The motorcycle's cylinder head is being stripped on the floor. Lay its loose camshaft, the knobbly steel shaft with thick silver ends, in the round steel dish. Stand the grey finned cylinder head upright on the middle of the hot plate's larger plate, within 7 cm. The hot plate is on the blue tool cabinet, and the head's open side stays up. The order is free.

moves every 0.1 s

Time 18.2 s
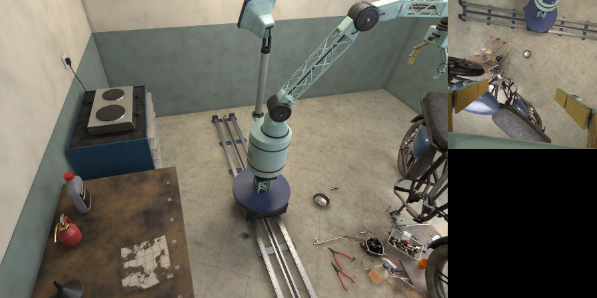C543 R790674613500600500476500597176e673599609

R500500500500500500460
R500506501500500500460
R499517502500500500460
R498528503
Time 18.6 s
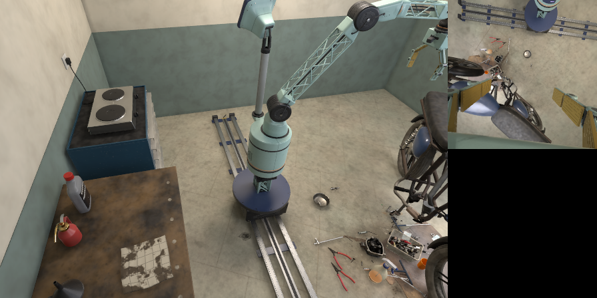C543 R790679614499600500476500597159e673599609

R497536504500500500460
R496543505500500499460
R496550507500500499460
R495553507500501499460
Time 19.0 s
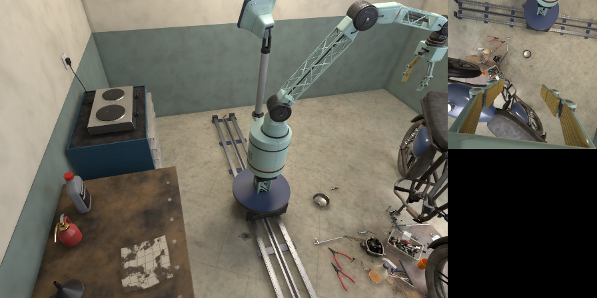C543 R789698616499600500476500597101e672598610

R495555507500501499460
R495555506500500499461
R495555506
R495555506
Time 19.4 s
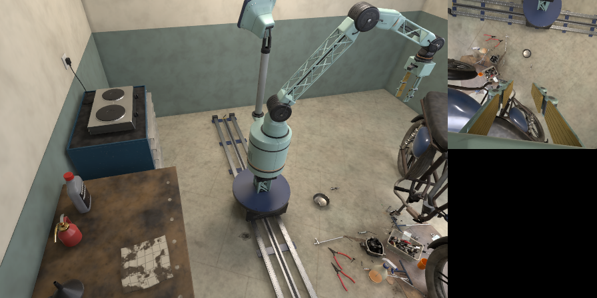C543 R787722619499600499476500597055e675600611

R495554507
R495555507
R495556507501501500500
R495555506
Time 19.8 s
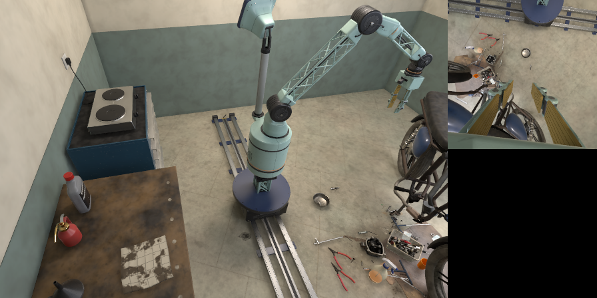C543 R785743622499600500477500597055e681604613

R496555507
R495555507500500499500
R495555507
R496556506
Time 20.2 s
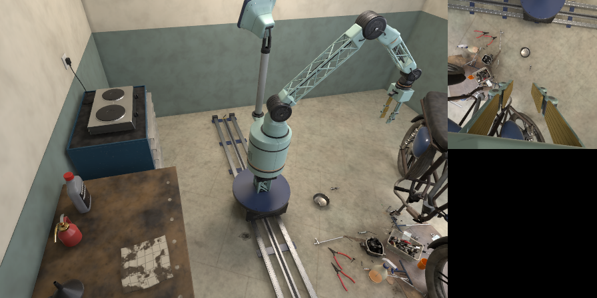C543 R783770625499600500477500597055e690611615

R495555506
R495555506
R496555507
R495556507500501499500
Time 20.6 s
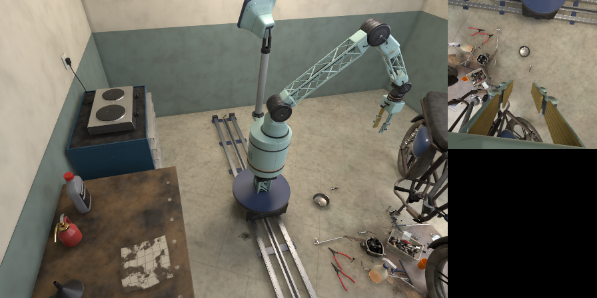C543 R781791627499600500477500597055e700621618

R495555507
R495555507
R495556507
R495556506
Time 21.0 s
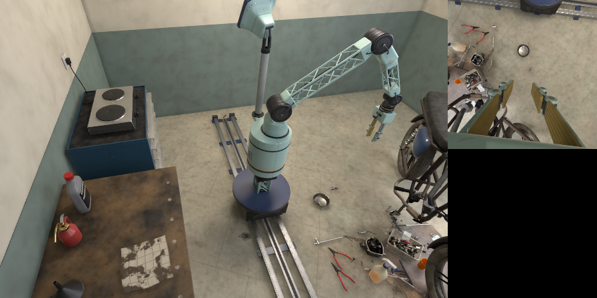C543 R779814630499600499478500598055e711634622

R496555506
R496555506
R495555507
R495556507
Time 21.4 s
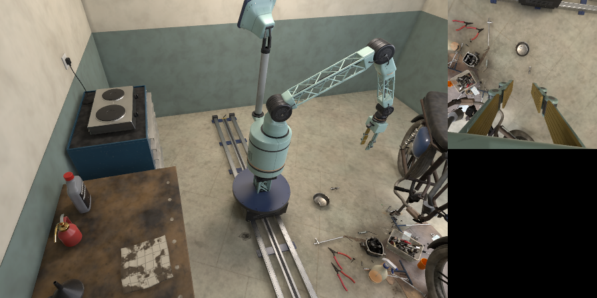C543 R777841633499600499478500598055e722650625

R495556507
R495556507501501498500
R495556507
R495556506
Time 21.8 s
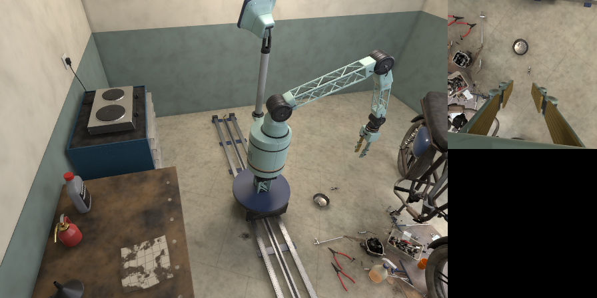C543 R775862636499600500479500598055e732668629

R496556506500500499500
R496556506
R495556507
R495556507
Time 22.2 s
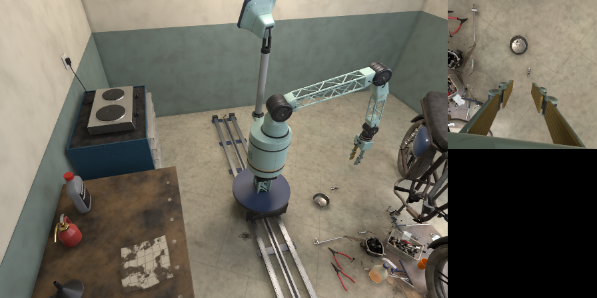C543 R773889639498600499479500598055e739689632

R496555507
R496555507
R496555507501501498500
R495556507
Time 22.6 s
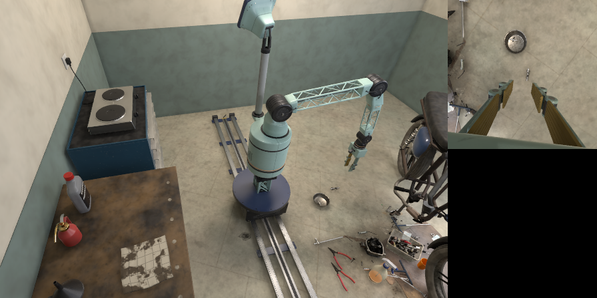C543 R771913642498600500480500598055e744711636

R496556506
R496556506
R496556507
R495556507
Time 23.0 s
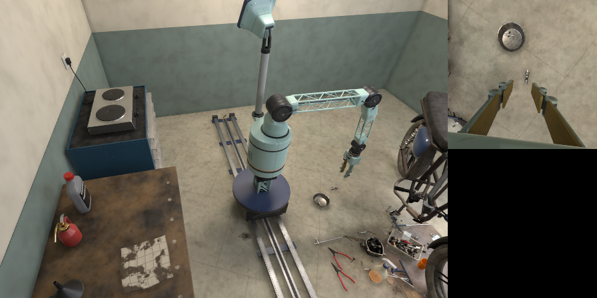C543 R769934644498600500480500598055e745734639

R495556507500500498500
R496555507
R496555507
R497550506501501498500
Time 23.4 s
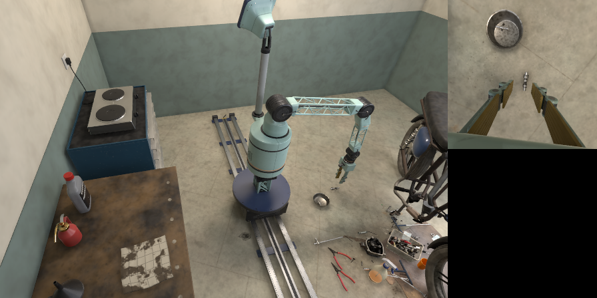C543 R767960647498600499480500598055e743757642

R497543505
R498533504
R498527504
R499517503
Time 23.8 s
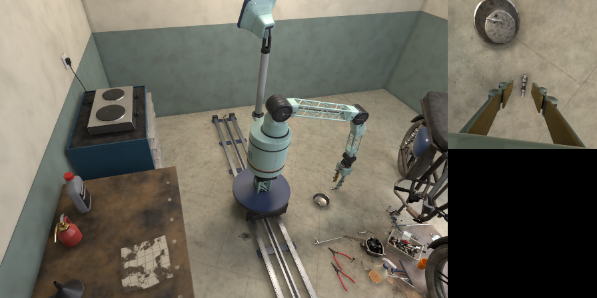C543 R766974649498600500481500598055e740773642

R500508501
hold
hold
R500501501
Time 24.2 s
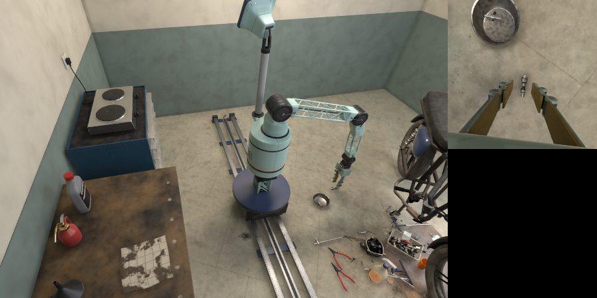C543 R766975649500600500481500598055e740775642

R504507502
R508515504500499500500
R511523505500498500500
R511526506
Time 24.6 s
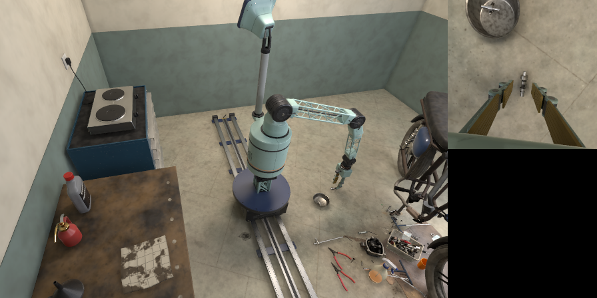C543 R769982651498600500479500598055e738782642

R508527504500499499500
R505524502
R503521501
R501517500
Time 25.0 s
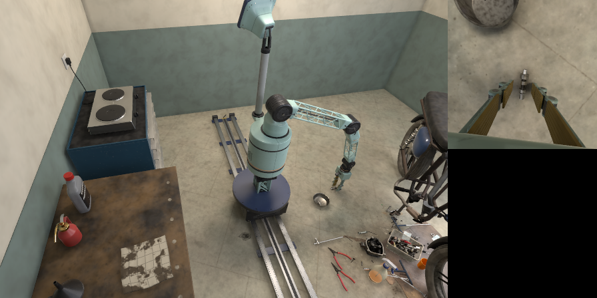C543 R771992652498600500479500598055e733795642

R500510500
hold
hold
R500499500500500499460
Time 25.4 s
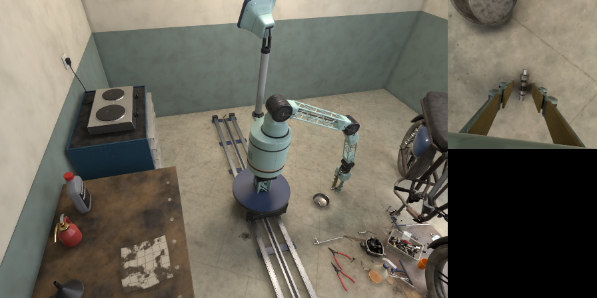C543 R771993651500600500479500598055e732798642

R500500500500500499460
R500500500500500500460
R500500500
R500500500500500500460
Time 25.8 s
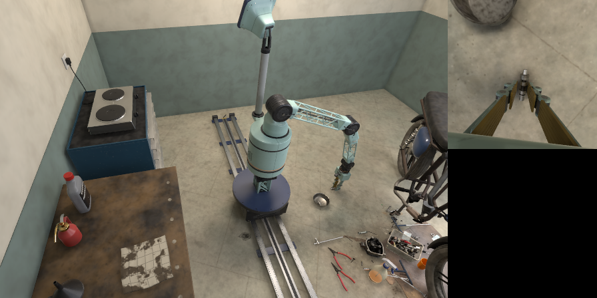C543 R771993651500600500479500598024e732797642

R500500500500500500469
hold
hold
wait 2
R500492500
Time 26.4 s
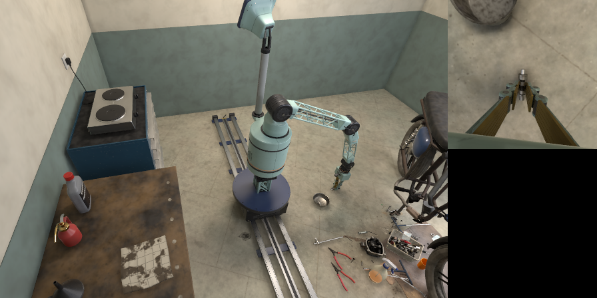C543 R771993651500600500479500598020e732797642

R500482500
R499468499
R494461495500502502500
R483461486500505502500
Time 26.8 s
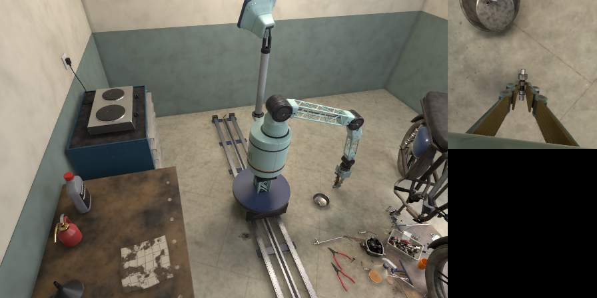C543 R770982651502600500480500598020e737783643

R469472477499508503500
R459486470499510502500
R456497466500512502500
R455502465500512502500
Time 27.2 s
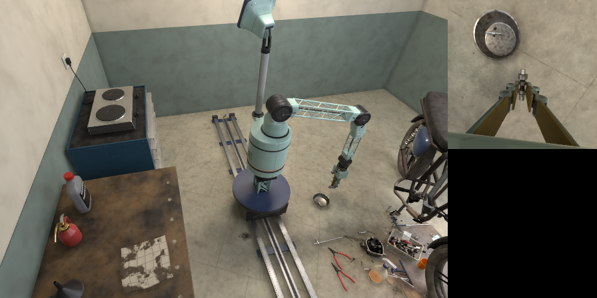C543 R755974639502600500494500600020e742772636

R455503465499512502500
R455503465499512502500
R456503466499511502500
R459502469500510502500
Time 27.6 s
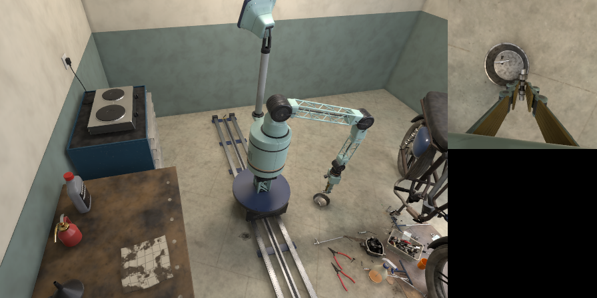C543 R736975625501600501511499599020e743773625

R465501473499509502500
R474501480499507502500
R483501486499505501500
R492501493
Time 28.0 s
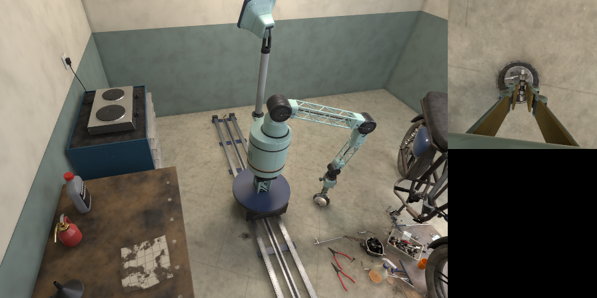C543 R724976616501600501522499598020e744775617

hold
hold
hold
R503507502500498500500
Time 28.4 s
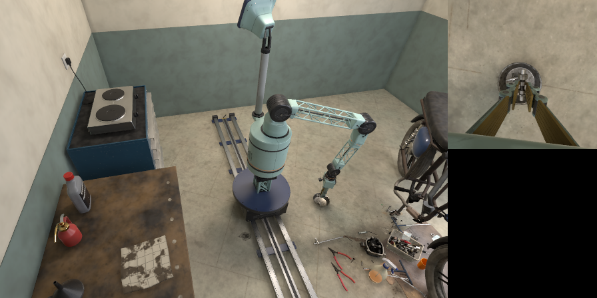C543 R724976615500600500522500598020e744775617

R505515504500496500500
R505522505500495500500
R506522505500495499500
R504521503500496499500
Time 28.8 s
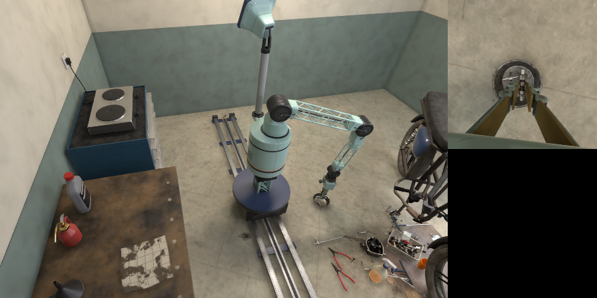C543 R726984617499600500515500599020e742782618

R502519502500498499500
R501516501
R500514500500500499514
R500507500500500499508
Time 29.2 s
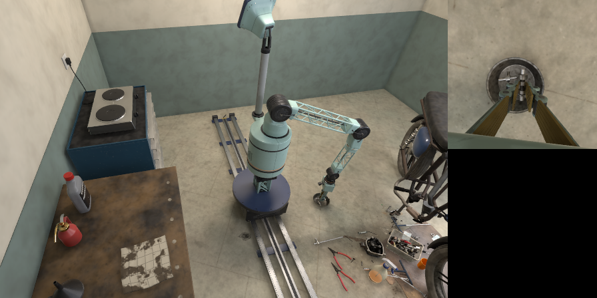C543 R727991618500600500514500599020e739789619

R499502500
hold
hold
hold
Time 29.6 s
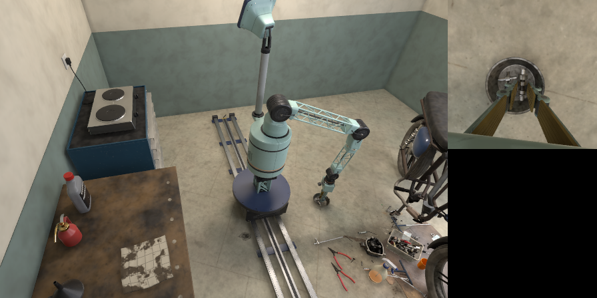C543 R726992618500600500514500599029e739790619

R499492500
R498482499500500500531
R496469499
R495460498
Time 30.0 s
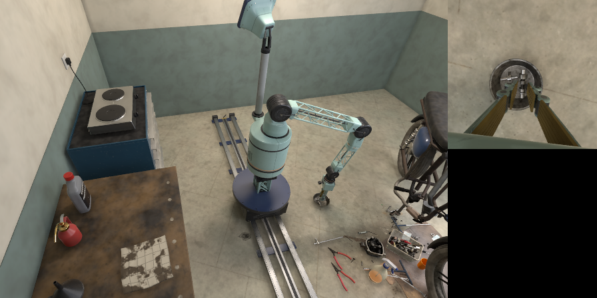C543 R726987617501600500514500599029e741783619

R498455490500500500500
R502458479500501499540
R510472465500502497540
R518487454500502495540
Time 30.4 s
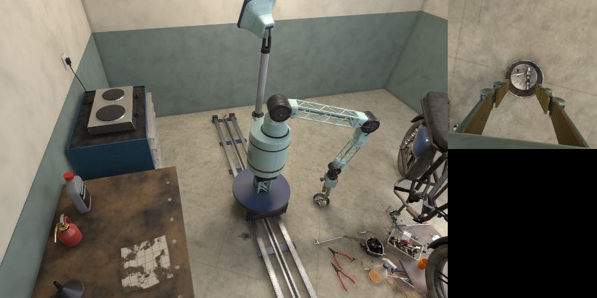C543 R726968609505600500515499599086e746768610

R522498448499502494540
R523500447498502493540
R523502448498503492540
R524501448497503492533
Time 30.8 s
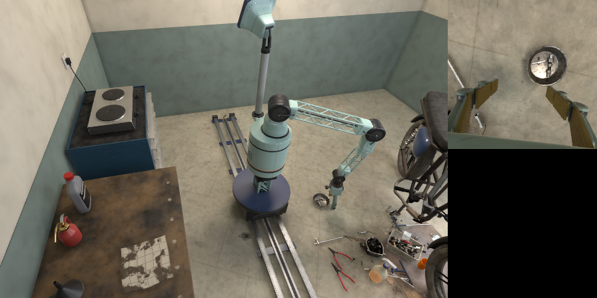C543 R736968588514599499518498598144e745768586

R524501448496503492500
R524501447496503492500
R523502447496503492500
R523501448496503492500
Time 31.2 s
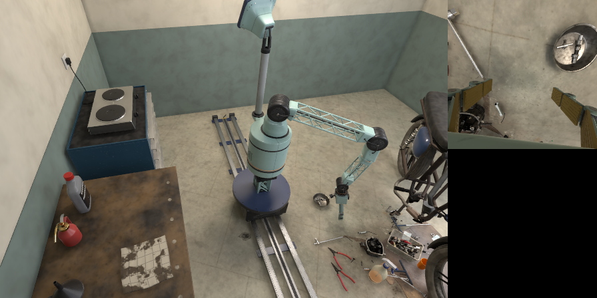C543 R746968566524597495521500598162e741769566

R523501448495503492500
R523501448495503492500
R523502448496503491500
R523501448496503490500
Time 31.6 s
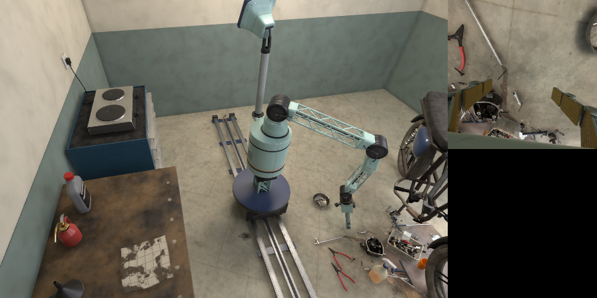C543 R754969546532594491524502597162e735772549

R523501448497503489500
R523501448497502488500
R523501448497502488500
R522501449497502488500
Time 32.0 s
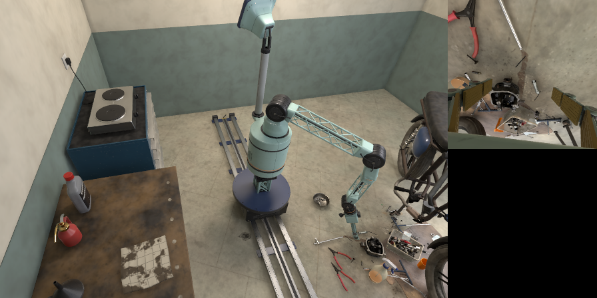C543 R765969522546588486528501596162e727777533

R521501453497503488500
R519501459497502489500
R513501470497501492500
R509500480498501494500
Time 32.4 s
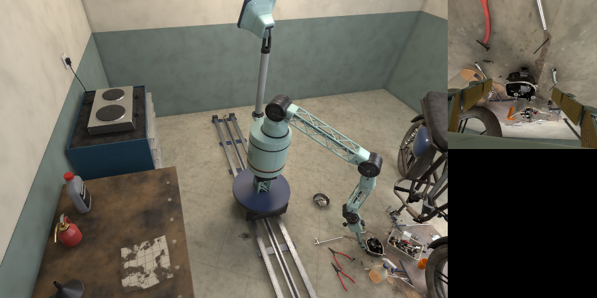C543 R772970505556581483530500595162e719783523

R505500491
hold
R500500500499501499500
hold
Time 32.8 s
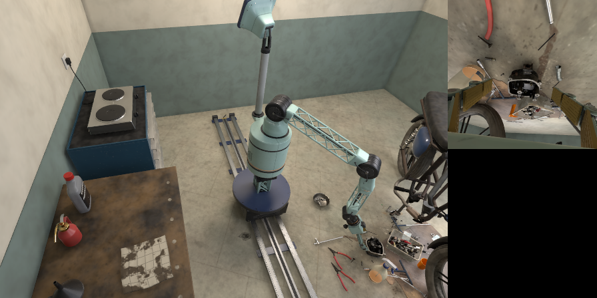C543 R774970502558579482531500595162e718785522

hold
R505506499
R511514498
R519524497500499500500
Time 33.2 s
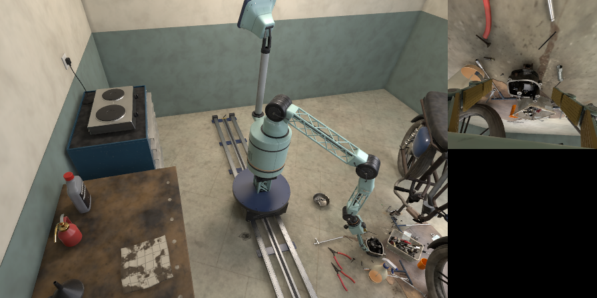C543 R776973502558579481531500595162e717788524

R524529495
R523529495499499500500
R520524496
R517520497
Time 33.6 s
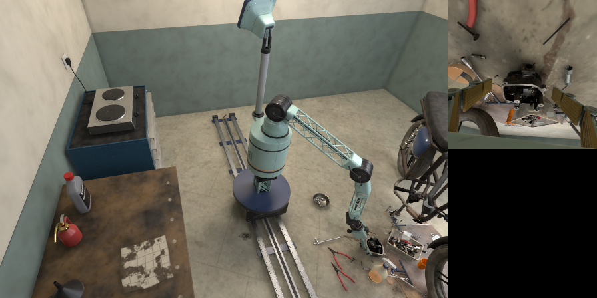C543 R784983500559579482529500596162e714802528

R514518497
R512515497
R510512497
R505507499
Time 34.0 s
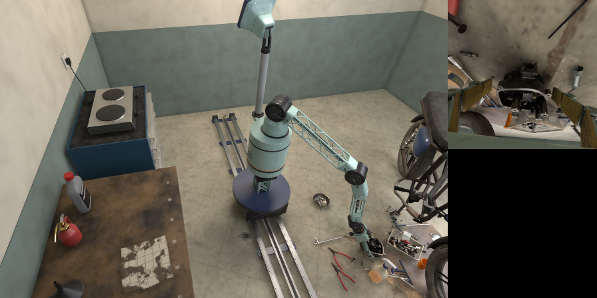C543 R791991499558579482529500596162e711812532

hold
R500500500500500500500
R500500500500500500460
R500500499500500500460
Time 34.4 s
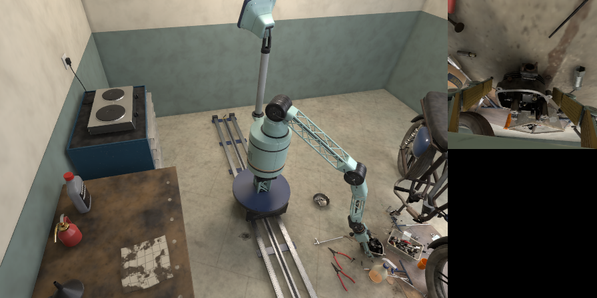C543 R791992499559579482529500596162e710813532

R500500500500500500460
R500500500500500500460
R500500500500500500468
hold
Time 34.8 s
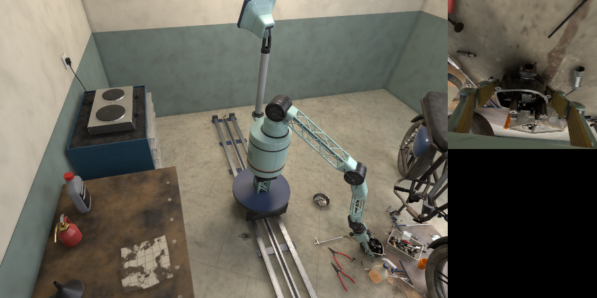C543 R791992499559579482529500596130e710812532

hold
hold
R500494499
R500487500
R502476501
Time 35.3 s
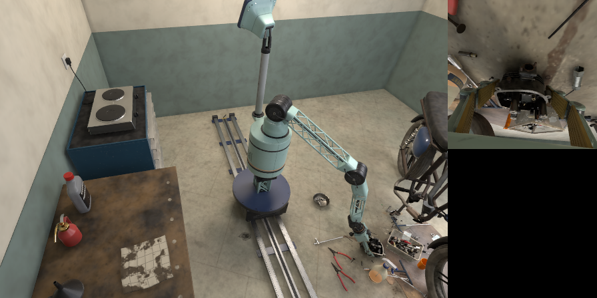C543 R791991499558579482529500596130e711811532

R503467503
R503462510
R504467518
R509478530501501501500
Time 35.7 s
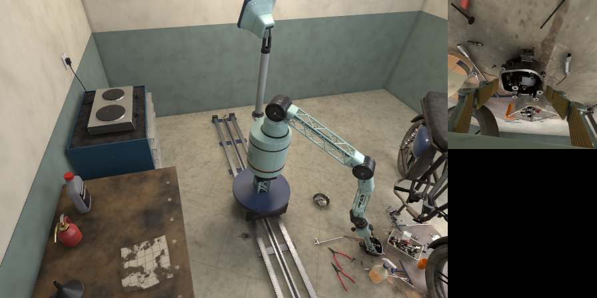C543 R792978501559578481530501595133e719795531

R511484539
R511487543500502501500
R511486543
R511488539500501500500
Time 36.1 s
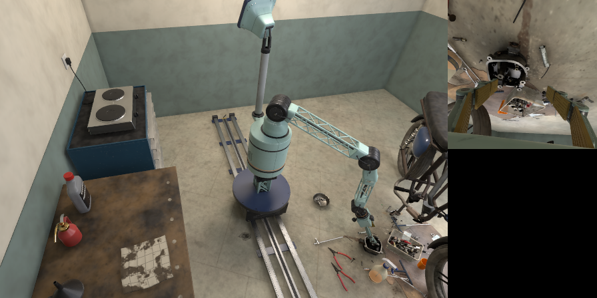C543 R796970519558579480532500595137e728787544

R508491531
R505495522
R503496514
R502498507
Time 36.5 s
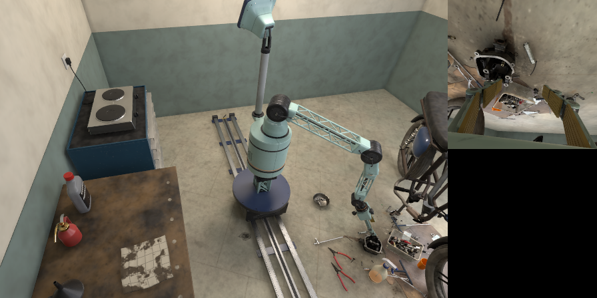C543 R799967529558579479533501594111e733783553

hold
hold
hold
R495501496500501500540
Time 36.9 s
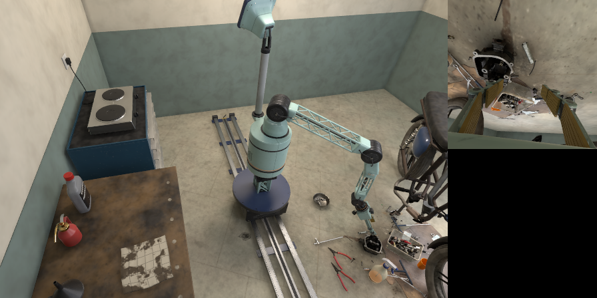C543 R799967530558579480533500594110e733783553

R489501492500502500540
R481502487500504499540
R475503483500505499540
R469504479500505500533
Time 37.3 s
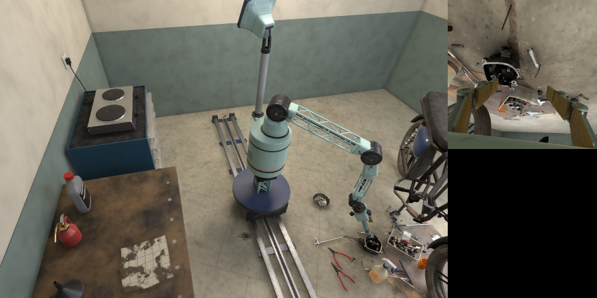C543 R792968525557579477538500593143e731784549

R466504476500506500500
R468504478500506500500
R473505482500505500500
R481503487499504501500
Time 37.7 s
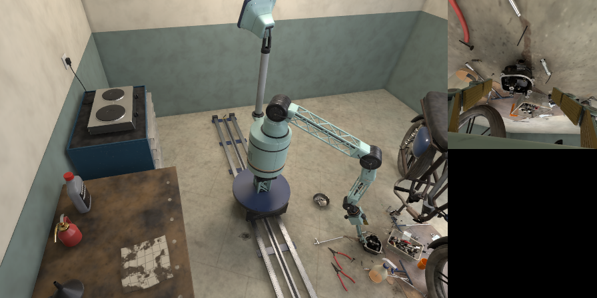C543 R779969516556579473544499590162e728785540

R487502491499503501500
R494501495
hold
hold
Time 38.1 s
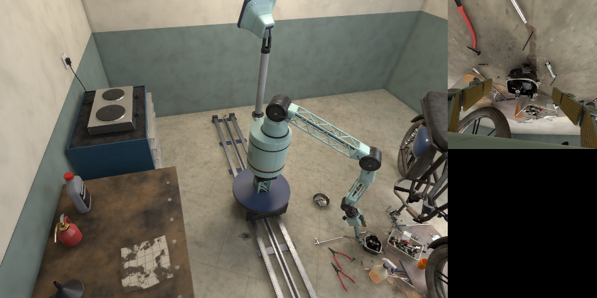C543 R775970513555579471547500588162e727785539

hold
R504506498
R510514495
R516525492
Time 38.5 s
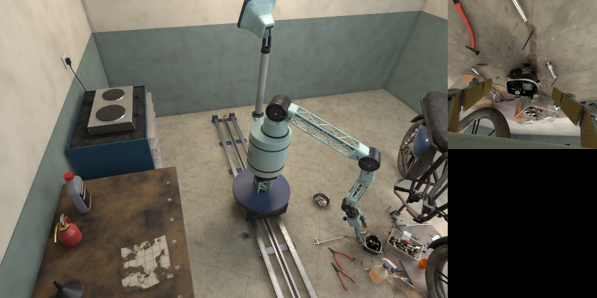C543 R777973512554579471547500588162e726788539

R521529489
R520529489500501500500
R518524491
R515520492
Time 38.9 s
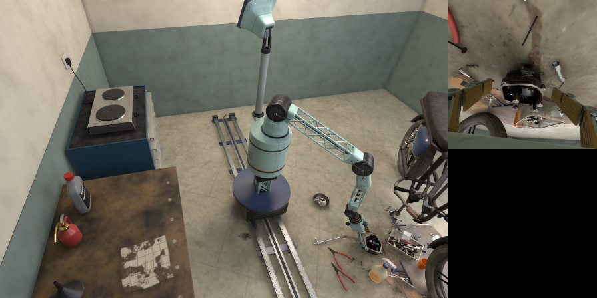C543 R786984508553579471547500588162e721801542

R512518493
R511515494
R508513496
R505507497
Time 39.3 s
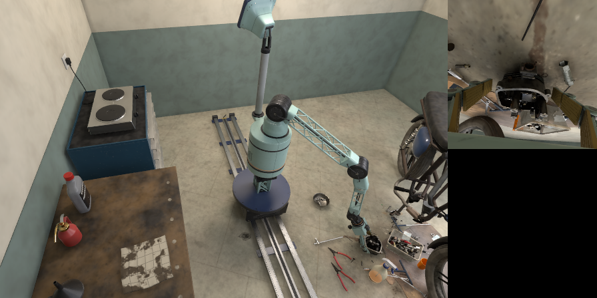C543 R791991506553579471548500588162e717810543

hold
hold
R500500500500500499460
R500500500500500499460
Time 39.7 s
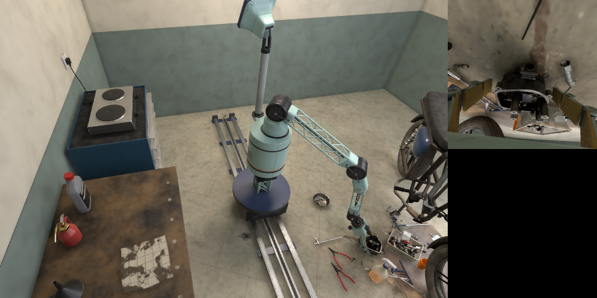C543 R791992505554579471548500588160e717811543

R500500500500500500460
R500499500500500500460
R500500500500500500467
R500500500
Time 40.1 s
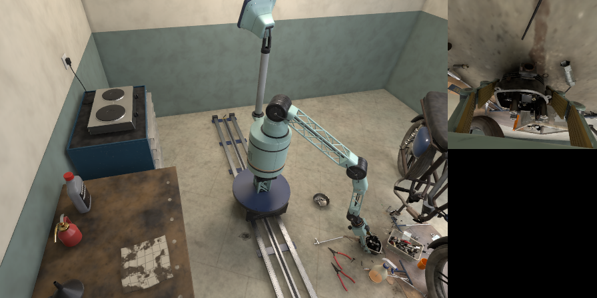C543 R791992505554579471548500588129e717811543

hold
hold
R500496500
R500492500
R502485499
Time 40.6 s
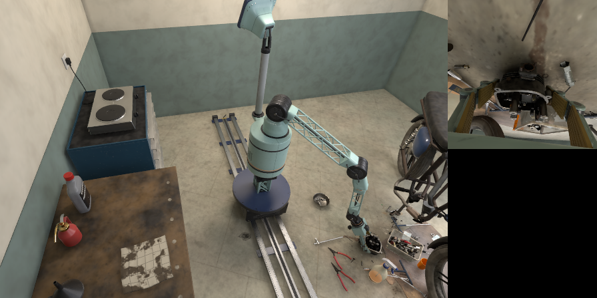C543 R790991505554579471548500588129e717811543

R503480499
R501480500
R501481500
R499481500
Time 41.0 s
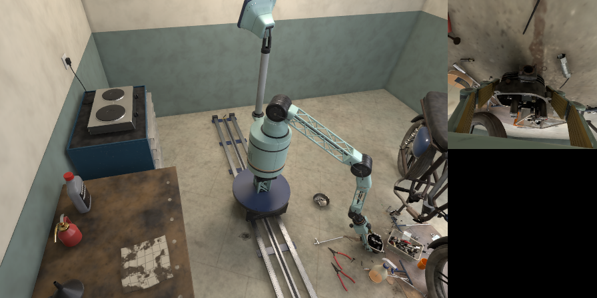C543 R791984505553579471548500588129e720803542

R499486500
R501491500
hold
R500496500
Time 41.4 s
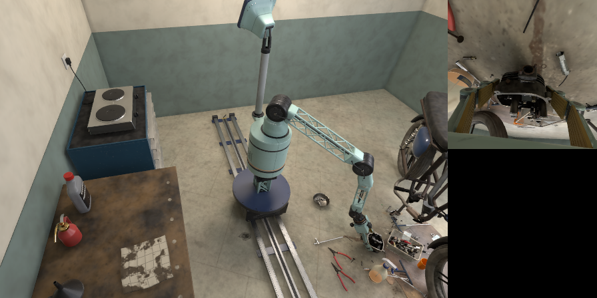C543 R791982505553580471548500588129e722800541

R499496500499500498500
hold
hold
R500491501
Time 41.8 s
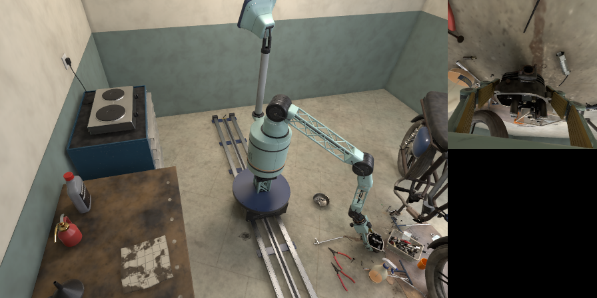C543 R791982505554579470548500588129e722800541

R500484504500499499500
R501479511500498499500
R503479519500497500500
R504482531500496500500
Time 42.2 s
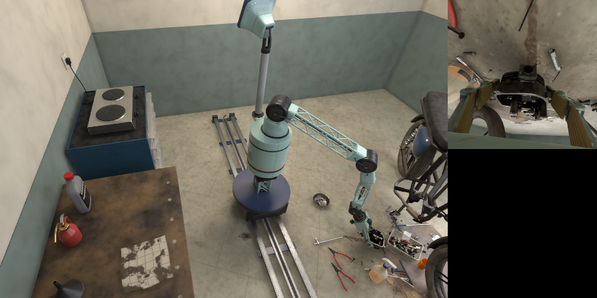C543 R791975511555579472545500590129e725793542

R506486541500494500500
R507487548500493499500
R506488550500492499500
R506487549500492499500
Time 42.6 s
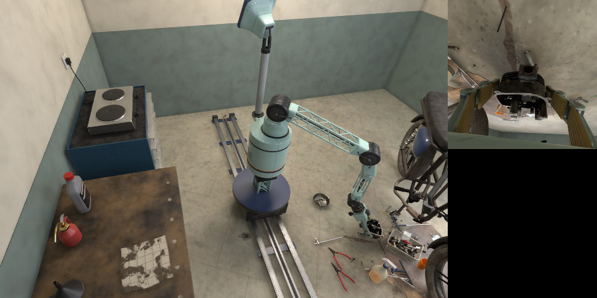C543 R794971531558579478535501594129e732787553

R506488546501492500500
R506489539501494499500
R504491531501495499500
R503493522500496499500
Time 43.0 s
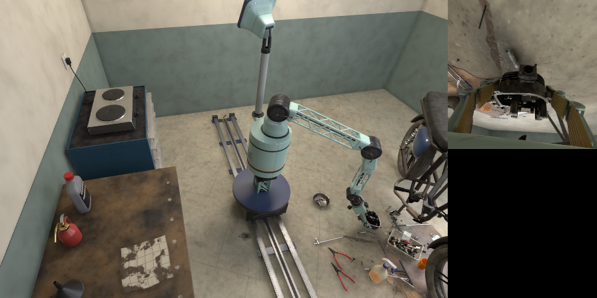C543 R796968546559579483527501596129e736784563

R502494514
R501495507501498499500
hold
R499496500
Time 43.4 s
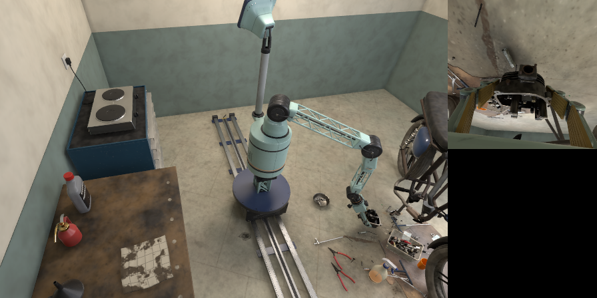C543 R796967549559579484525500597129e737782565

hold
R499495501
R500492506
R501486513500499499500
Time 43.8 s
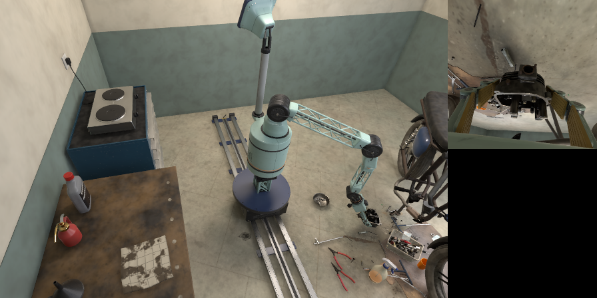C543 R796966550559579485525500597129e737782565

R501478521499497499500
R500472529499496499500
R500466536500495499500
R501462542500495499500
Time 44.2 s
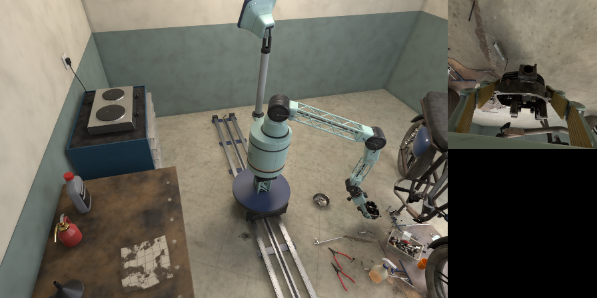C543 R797954563561578487519501598129e742772573

R502459544500494499500
R502460545500494499500
R502460545501494499500
R501460545501494499500
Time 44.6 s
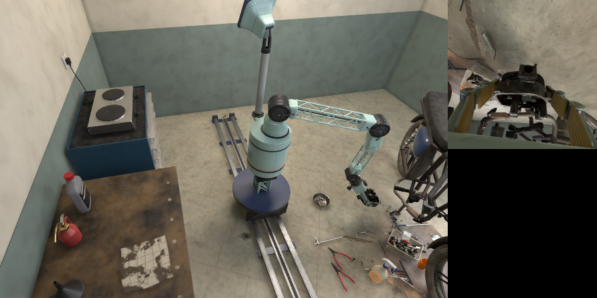C543 R797938582562578492511501599129e747756587

R499459544501493499500
R498459544501493499500
R497459544501494499500
R497460544500494499500
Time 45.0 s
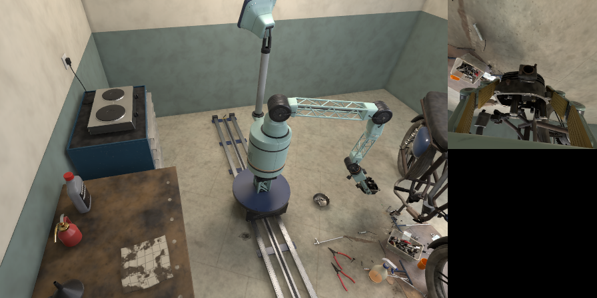C543 R796924598563578497503501600129e749740600

R496459544500494498500
R494459544501493498500
R492459543501493498500
R492459542501494499500
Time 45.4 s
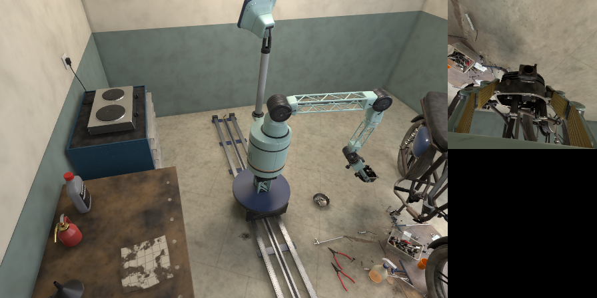C543 R793906619564577504493501600129e748725615

R492459543501494499500
R491459543501494499500
R489459543501493499500
R489459542501493498500
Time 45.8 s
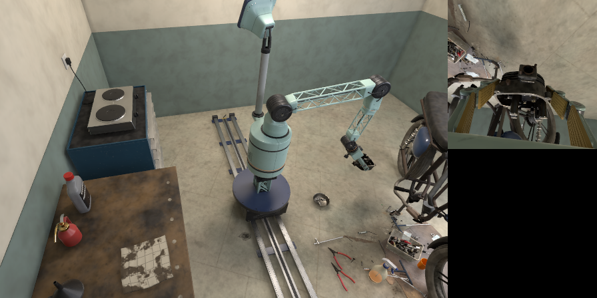C543 R789890637563577509485501599129e745709629

R488458542501493498500
R487458542501494498500
R486458541501494499500
R485458541501493499500
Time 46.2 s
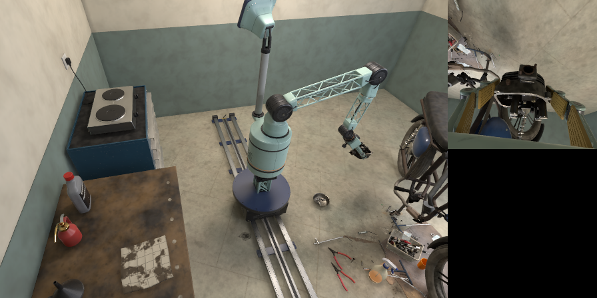C543 R785875652563576514477501597129e738693642

R484458540501493499500
R482458539501494498500
R482458539501494498500
R482458539501493498500
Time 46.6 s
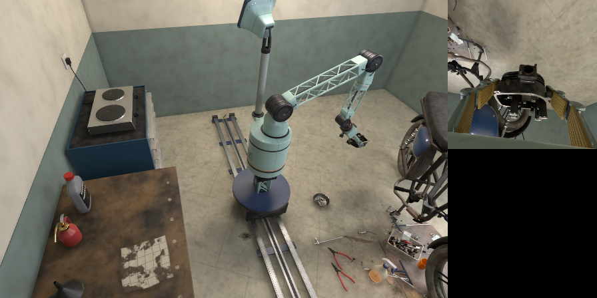C543 R776857671562576520468502595129e729677654

R482458539501493499500
R481458539502494499500
R481458538502494499500
R480458538502493498500
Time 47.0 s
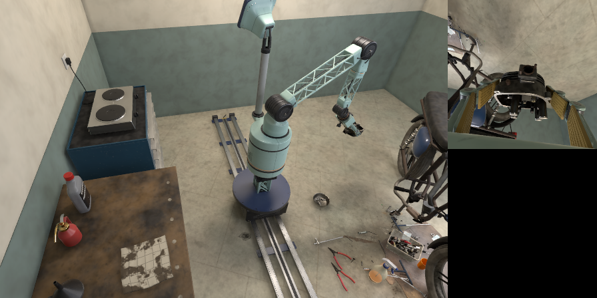C543 R768840687560576526460501591129e717660664

R480457538501493498500
R480458538501493499500
R479457537502493499500
R479457536502494498500
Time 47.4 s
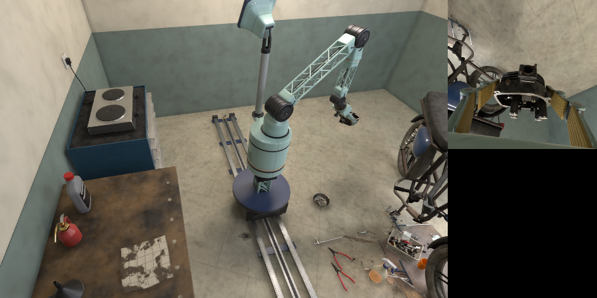C543 R761826701558576531452501588129e703644670

R478457536502494498500
R478457537502493498500
R477457536502493499500
R477457535502493499500
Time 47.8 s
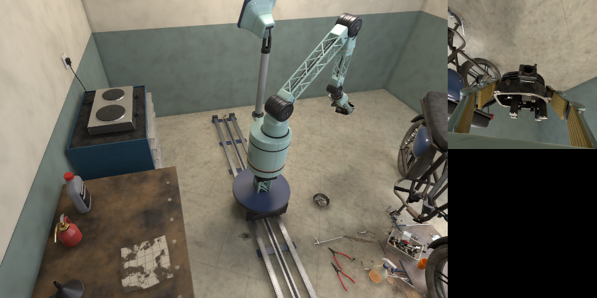C543 R750807718555575537444501583129e687629674

R476457535502493498500
R475456534502493498500
R474457533502494499500
R474456533502494499500
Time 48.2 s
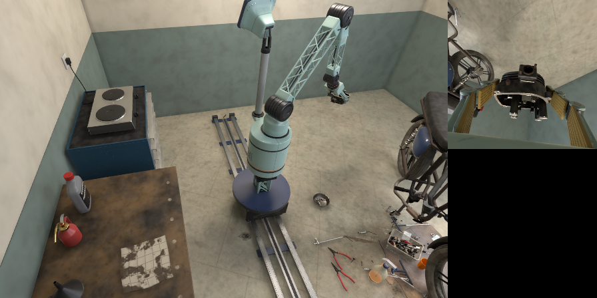C543 R739790732552575541437501577129e670616675

R473457533503493498500
R472457532503493498500
R472456531503493498500
R471456531502493499500
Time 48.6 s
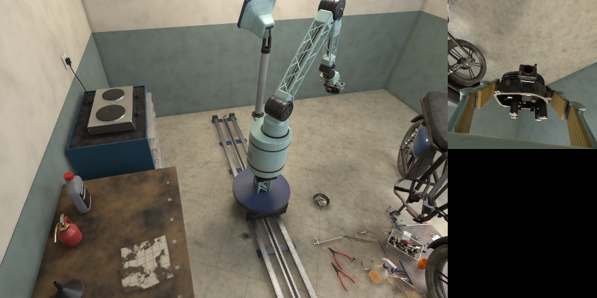C543 R727774746549574547430501571129e654605672

R470456530502493499500
R469457529503493499500
R469457528503494498500
R469457528503494498500
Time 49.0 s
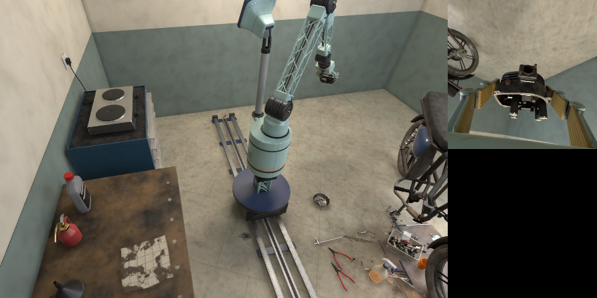C543 R714757758545573551424502565129e638595667

R468456528503493499500
R467456526503493499500
R466456525503493499500
R465456525503493499500
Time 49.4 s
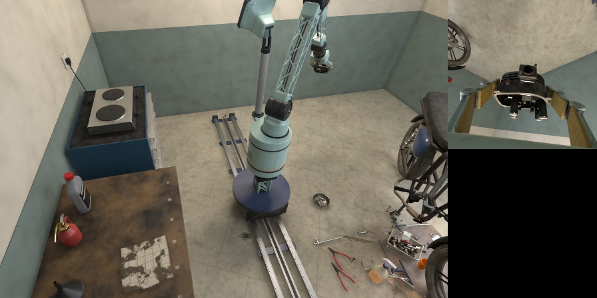C543 R699740769540573556418501557129e625588660

R465457524503494499500
R465456524503494499500
R464457524503494499500
R465458523503494499500
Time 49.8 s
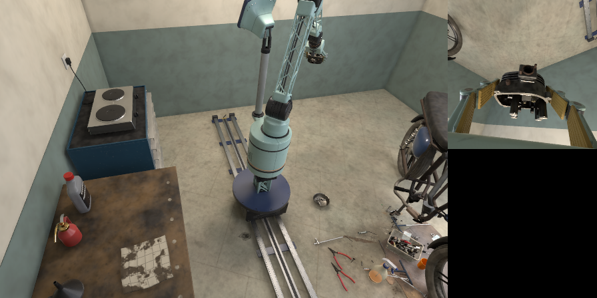C543 R685724778534573560413500550129e614583653

R467462521503495498500
R472467519502496498500
R478475515502497499500
R484483511
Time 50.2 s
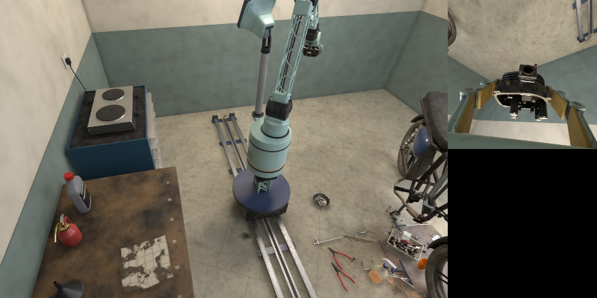C543 R676714784531572561410501544129e608581648

R491490507
R494494503502500499500
hold
hold
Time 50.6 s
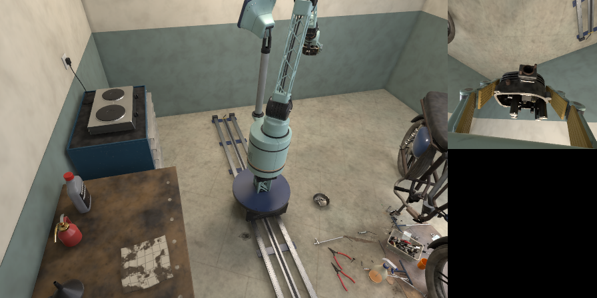C543 R674712786531571563410500544129e607581647

hold
B500500503
B500500507
B500500513
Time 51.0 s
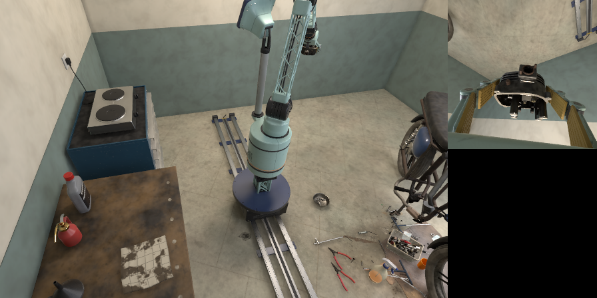C543 R672712787530571563410501543129e606581648

B500500519
R498497500502500500500 B500500525
B500500530
B500500535
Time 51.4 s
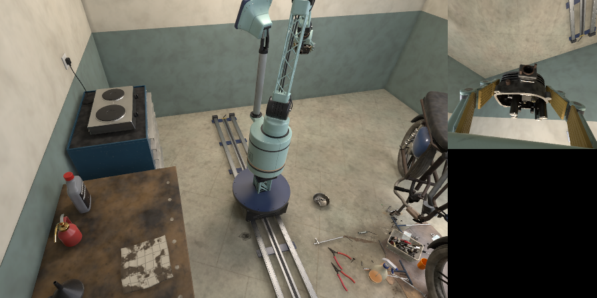C543 R658712794525571566407500536129e603581649

B500500540
R501496498 B500500545
B500500549
B500500555
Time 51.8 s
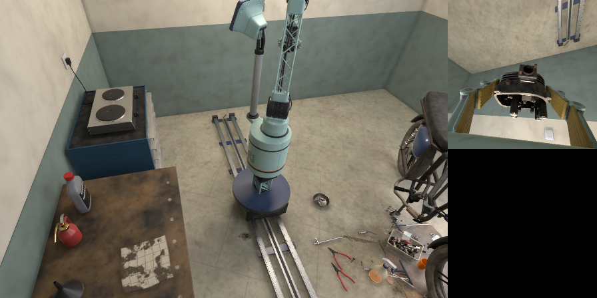C543 R631712802517571568403501523129e597581652

B500500559
B500500563
B500500567
B500500569
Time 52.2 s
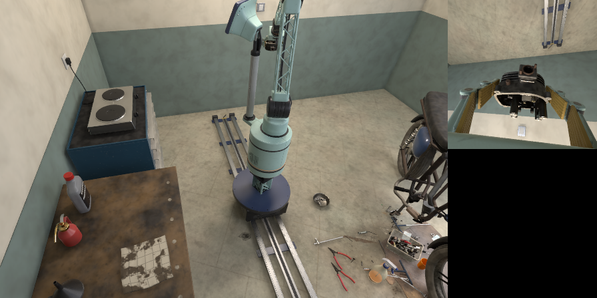C543 R593712809503571570400500504129e588581655

B500500574
R504496499501500500500 B500500577
B500500578
B500500583
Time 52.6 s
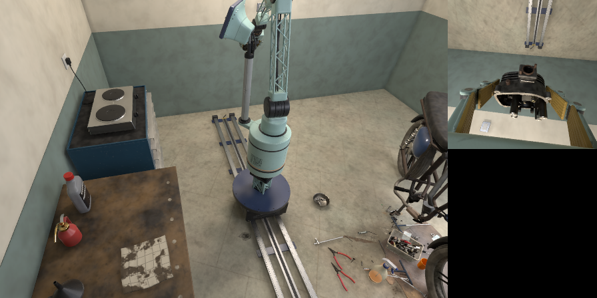C543 R547712807489572569402502482129e576581656

B500500583
B500500586
B500500588
B500500587
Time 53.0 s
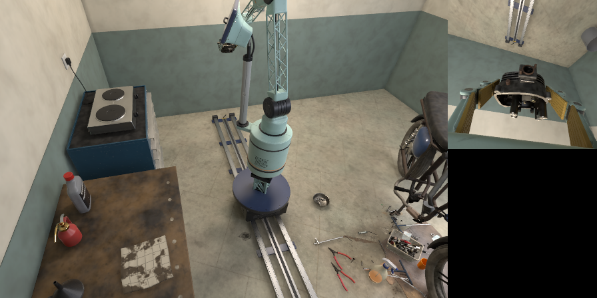C543 R495712791469571563410499457129e563581654

B500500589
B500500589
R486498488 B500500588
B500500591
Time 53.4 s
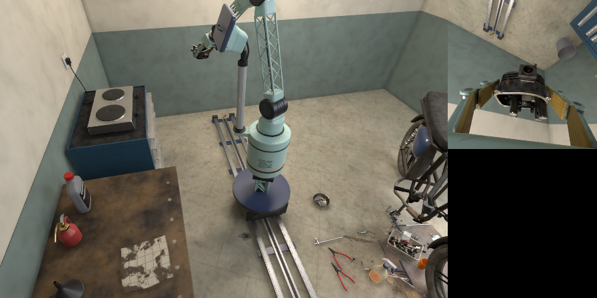C543 R453713767458572556421502438129e550581648

B500500586
B500500587
B499500587
B501500580
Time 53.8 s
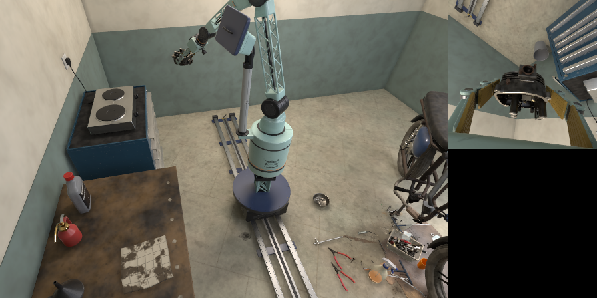C543 R411712723441571539445500417129e541581639

B500500585
R516491518500501501500 B499500578
B501500575
B498500577
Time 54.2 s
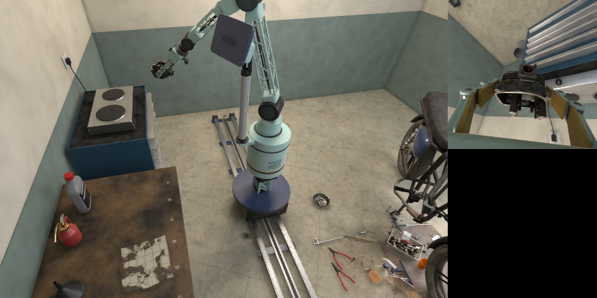C543 R391712690438573529459502409129e533581629

R509491503 B501499566
B501500568
B499501564
R499497478 B502499555
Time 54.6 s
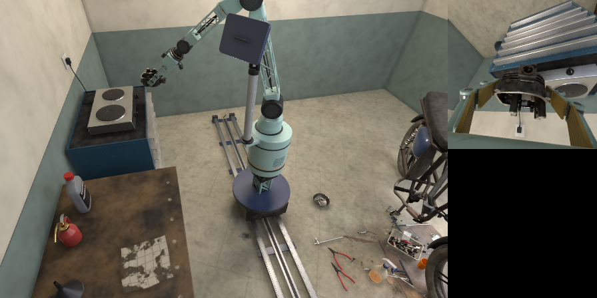C543 R377713642431571512484500401129e529581619

B499500558
B500500547
B501500544
B498501541
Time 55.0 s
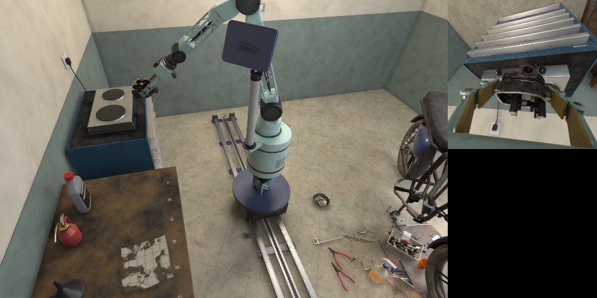C543 R374711624431572506492501400129e527581612

B501499531
R497502492501501502500 B500500532
B499501523
B502499517
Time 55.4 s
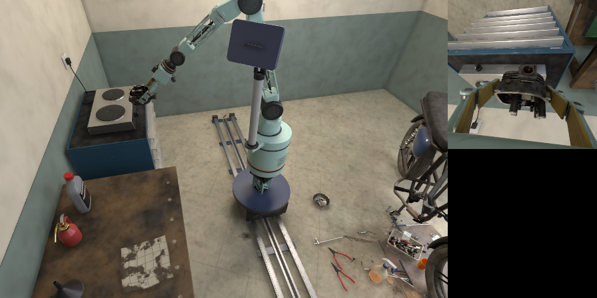C543 R373713597430571498504501400129e526581607

B499501515
B501500505
hold
hold
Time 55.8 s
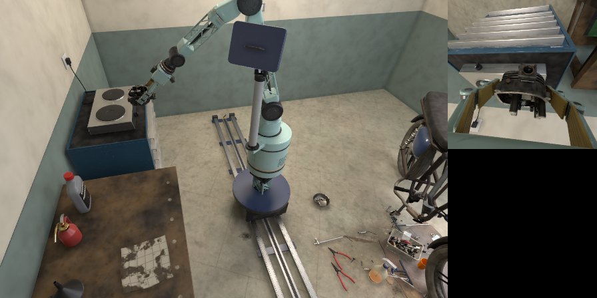C543 R373711601431572497505501400129e526581606

hold
hold
hold
hold
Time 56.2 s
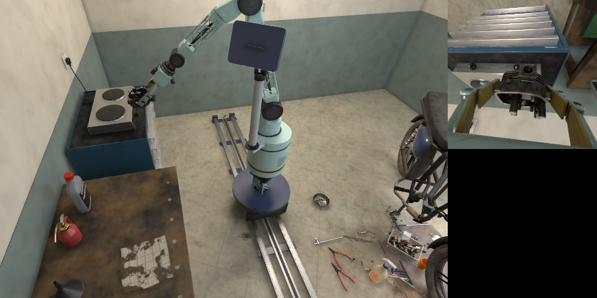C543 R373713595430572497506501400129e526581606

hold
hold
hold
hold
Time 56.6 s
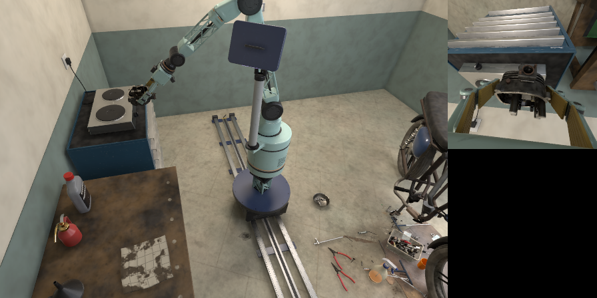C543 R373712599431572496506500400129e526581606

R494498498501500500500 B500500501
R483497514
R474500503
R463501497500501504500
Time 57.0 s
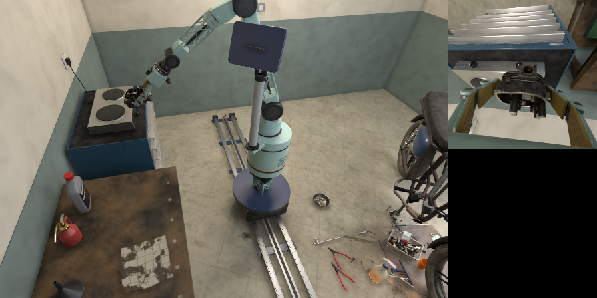C543 R364713597432573499505504400129e520583605

R454498506
R450502495
R443501503501501504500
R444499502
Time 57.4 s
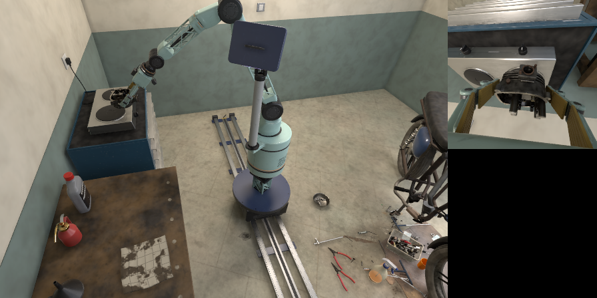C543 R343716596432573498506503400129e503590604

R445501499499501505500
R448502504500501505500
R457506501
R466513502
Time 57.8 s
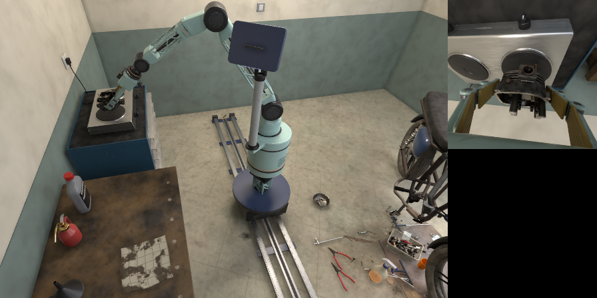C543 R322720595431572498505503400129e486600603

R478517504
R488519503
R495515503
R499510503
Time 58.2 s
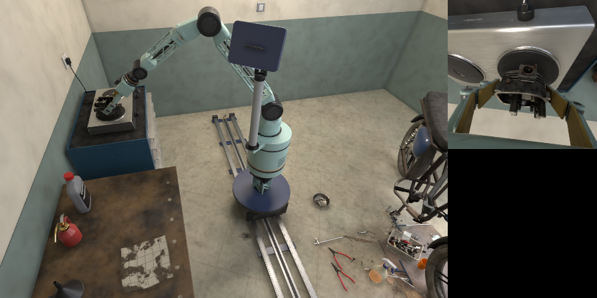C543 R317729595429570498505503400129e477605603

R501506503
R502505502
R502504502
hold
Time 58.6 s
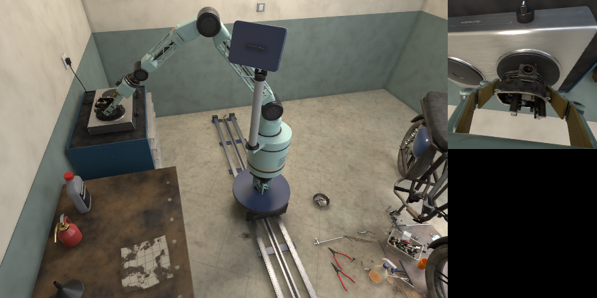C543 R317730596428570498505502400129e476606603

hold
R500505501500500500532
hold
hold
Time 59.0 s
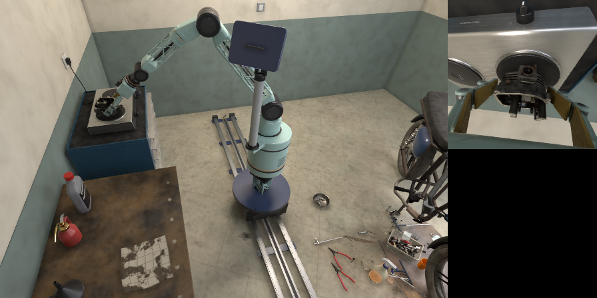C543 R317731596428570498505502400145e476606603

hold
R500500501
hold
R503498501
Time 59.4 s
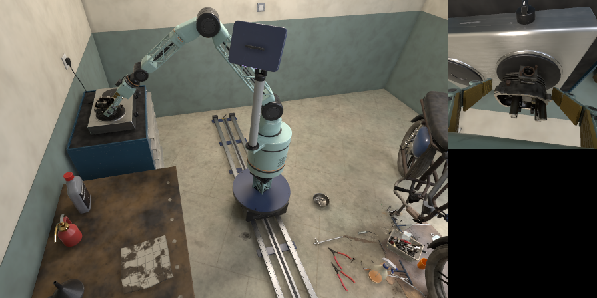C543 R317731596428570498505502400162e476607603

R508493500
R514486500
R521479500
R528473501
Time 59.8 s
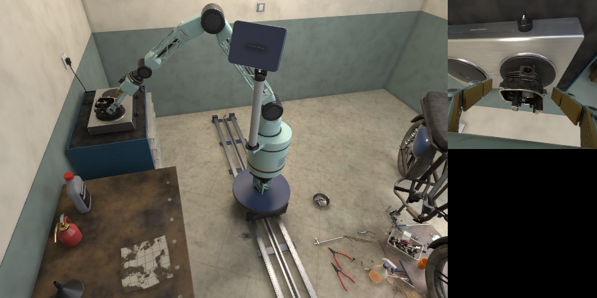C543 R324725596428569498505502400162e482602603

R533468501
R535467501
R536466500500500499500
R533468500
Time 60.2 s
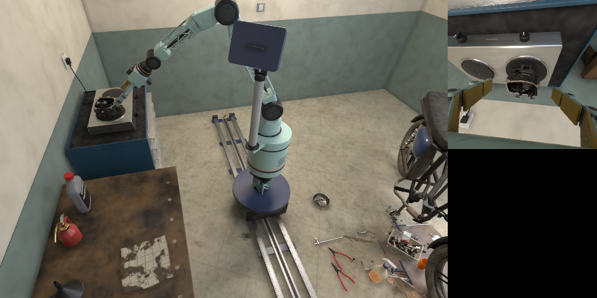C543 R339711597427569498505502400162e499592604

R529472500
R522479500
R515486500
R508492500
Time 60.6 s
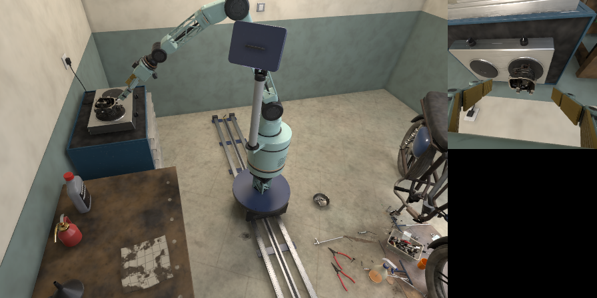C543 R347702597428569498505502400162e511586605

hold
hold
hold
hold
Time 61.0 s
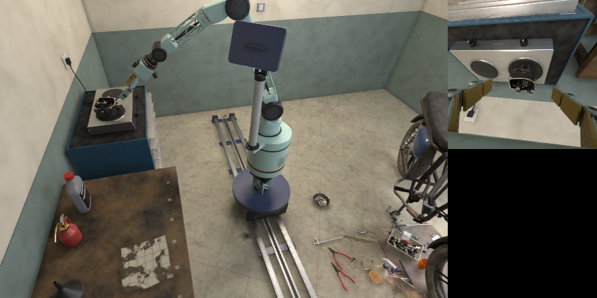C543 R348702597428570498505502400162e512586605

hold
hold
hold
hold
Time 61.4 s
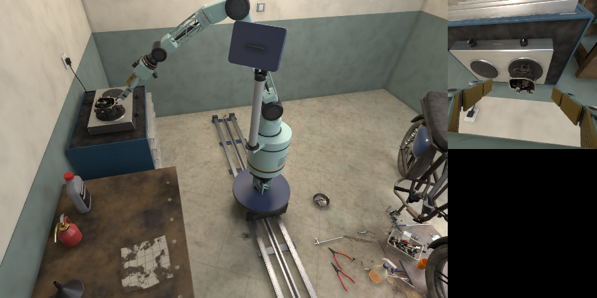C543 R348702597428570498505502400162e512586605

hold
hold
hold
hold
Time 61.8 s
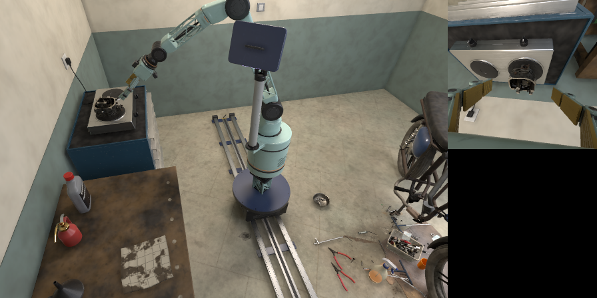C543 R348702597428570498505502400162e512586605

done
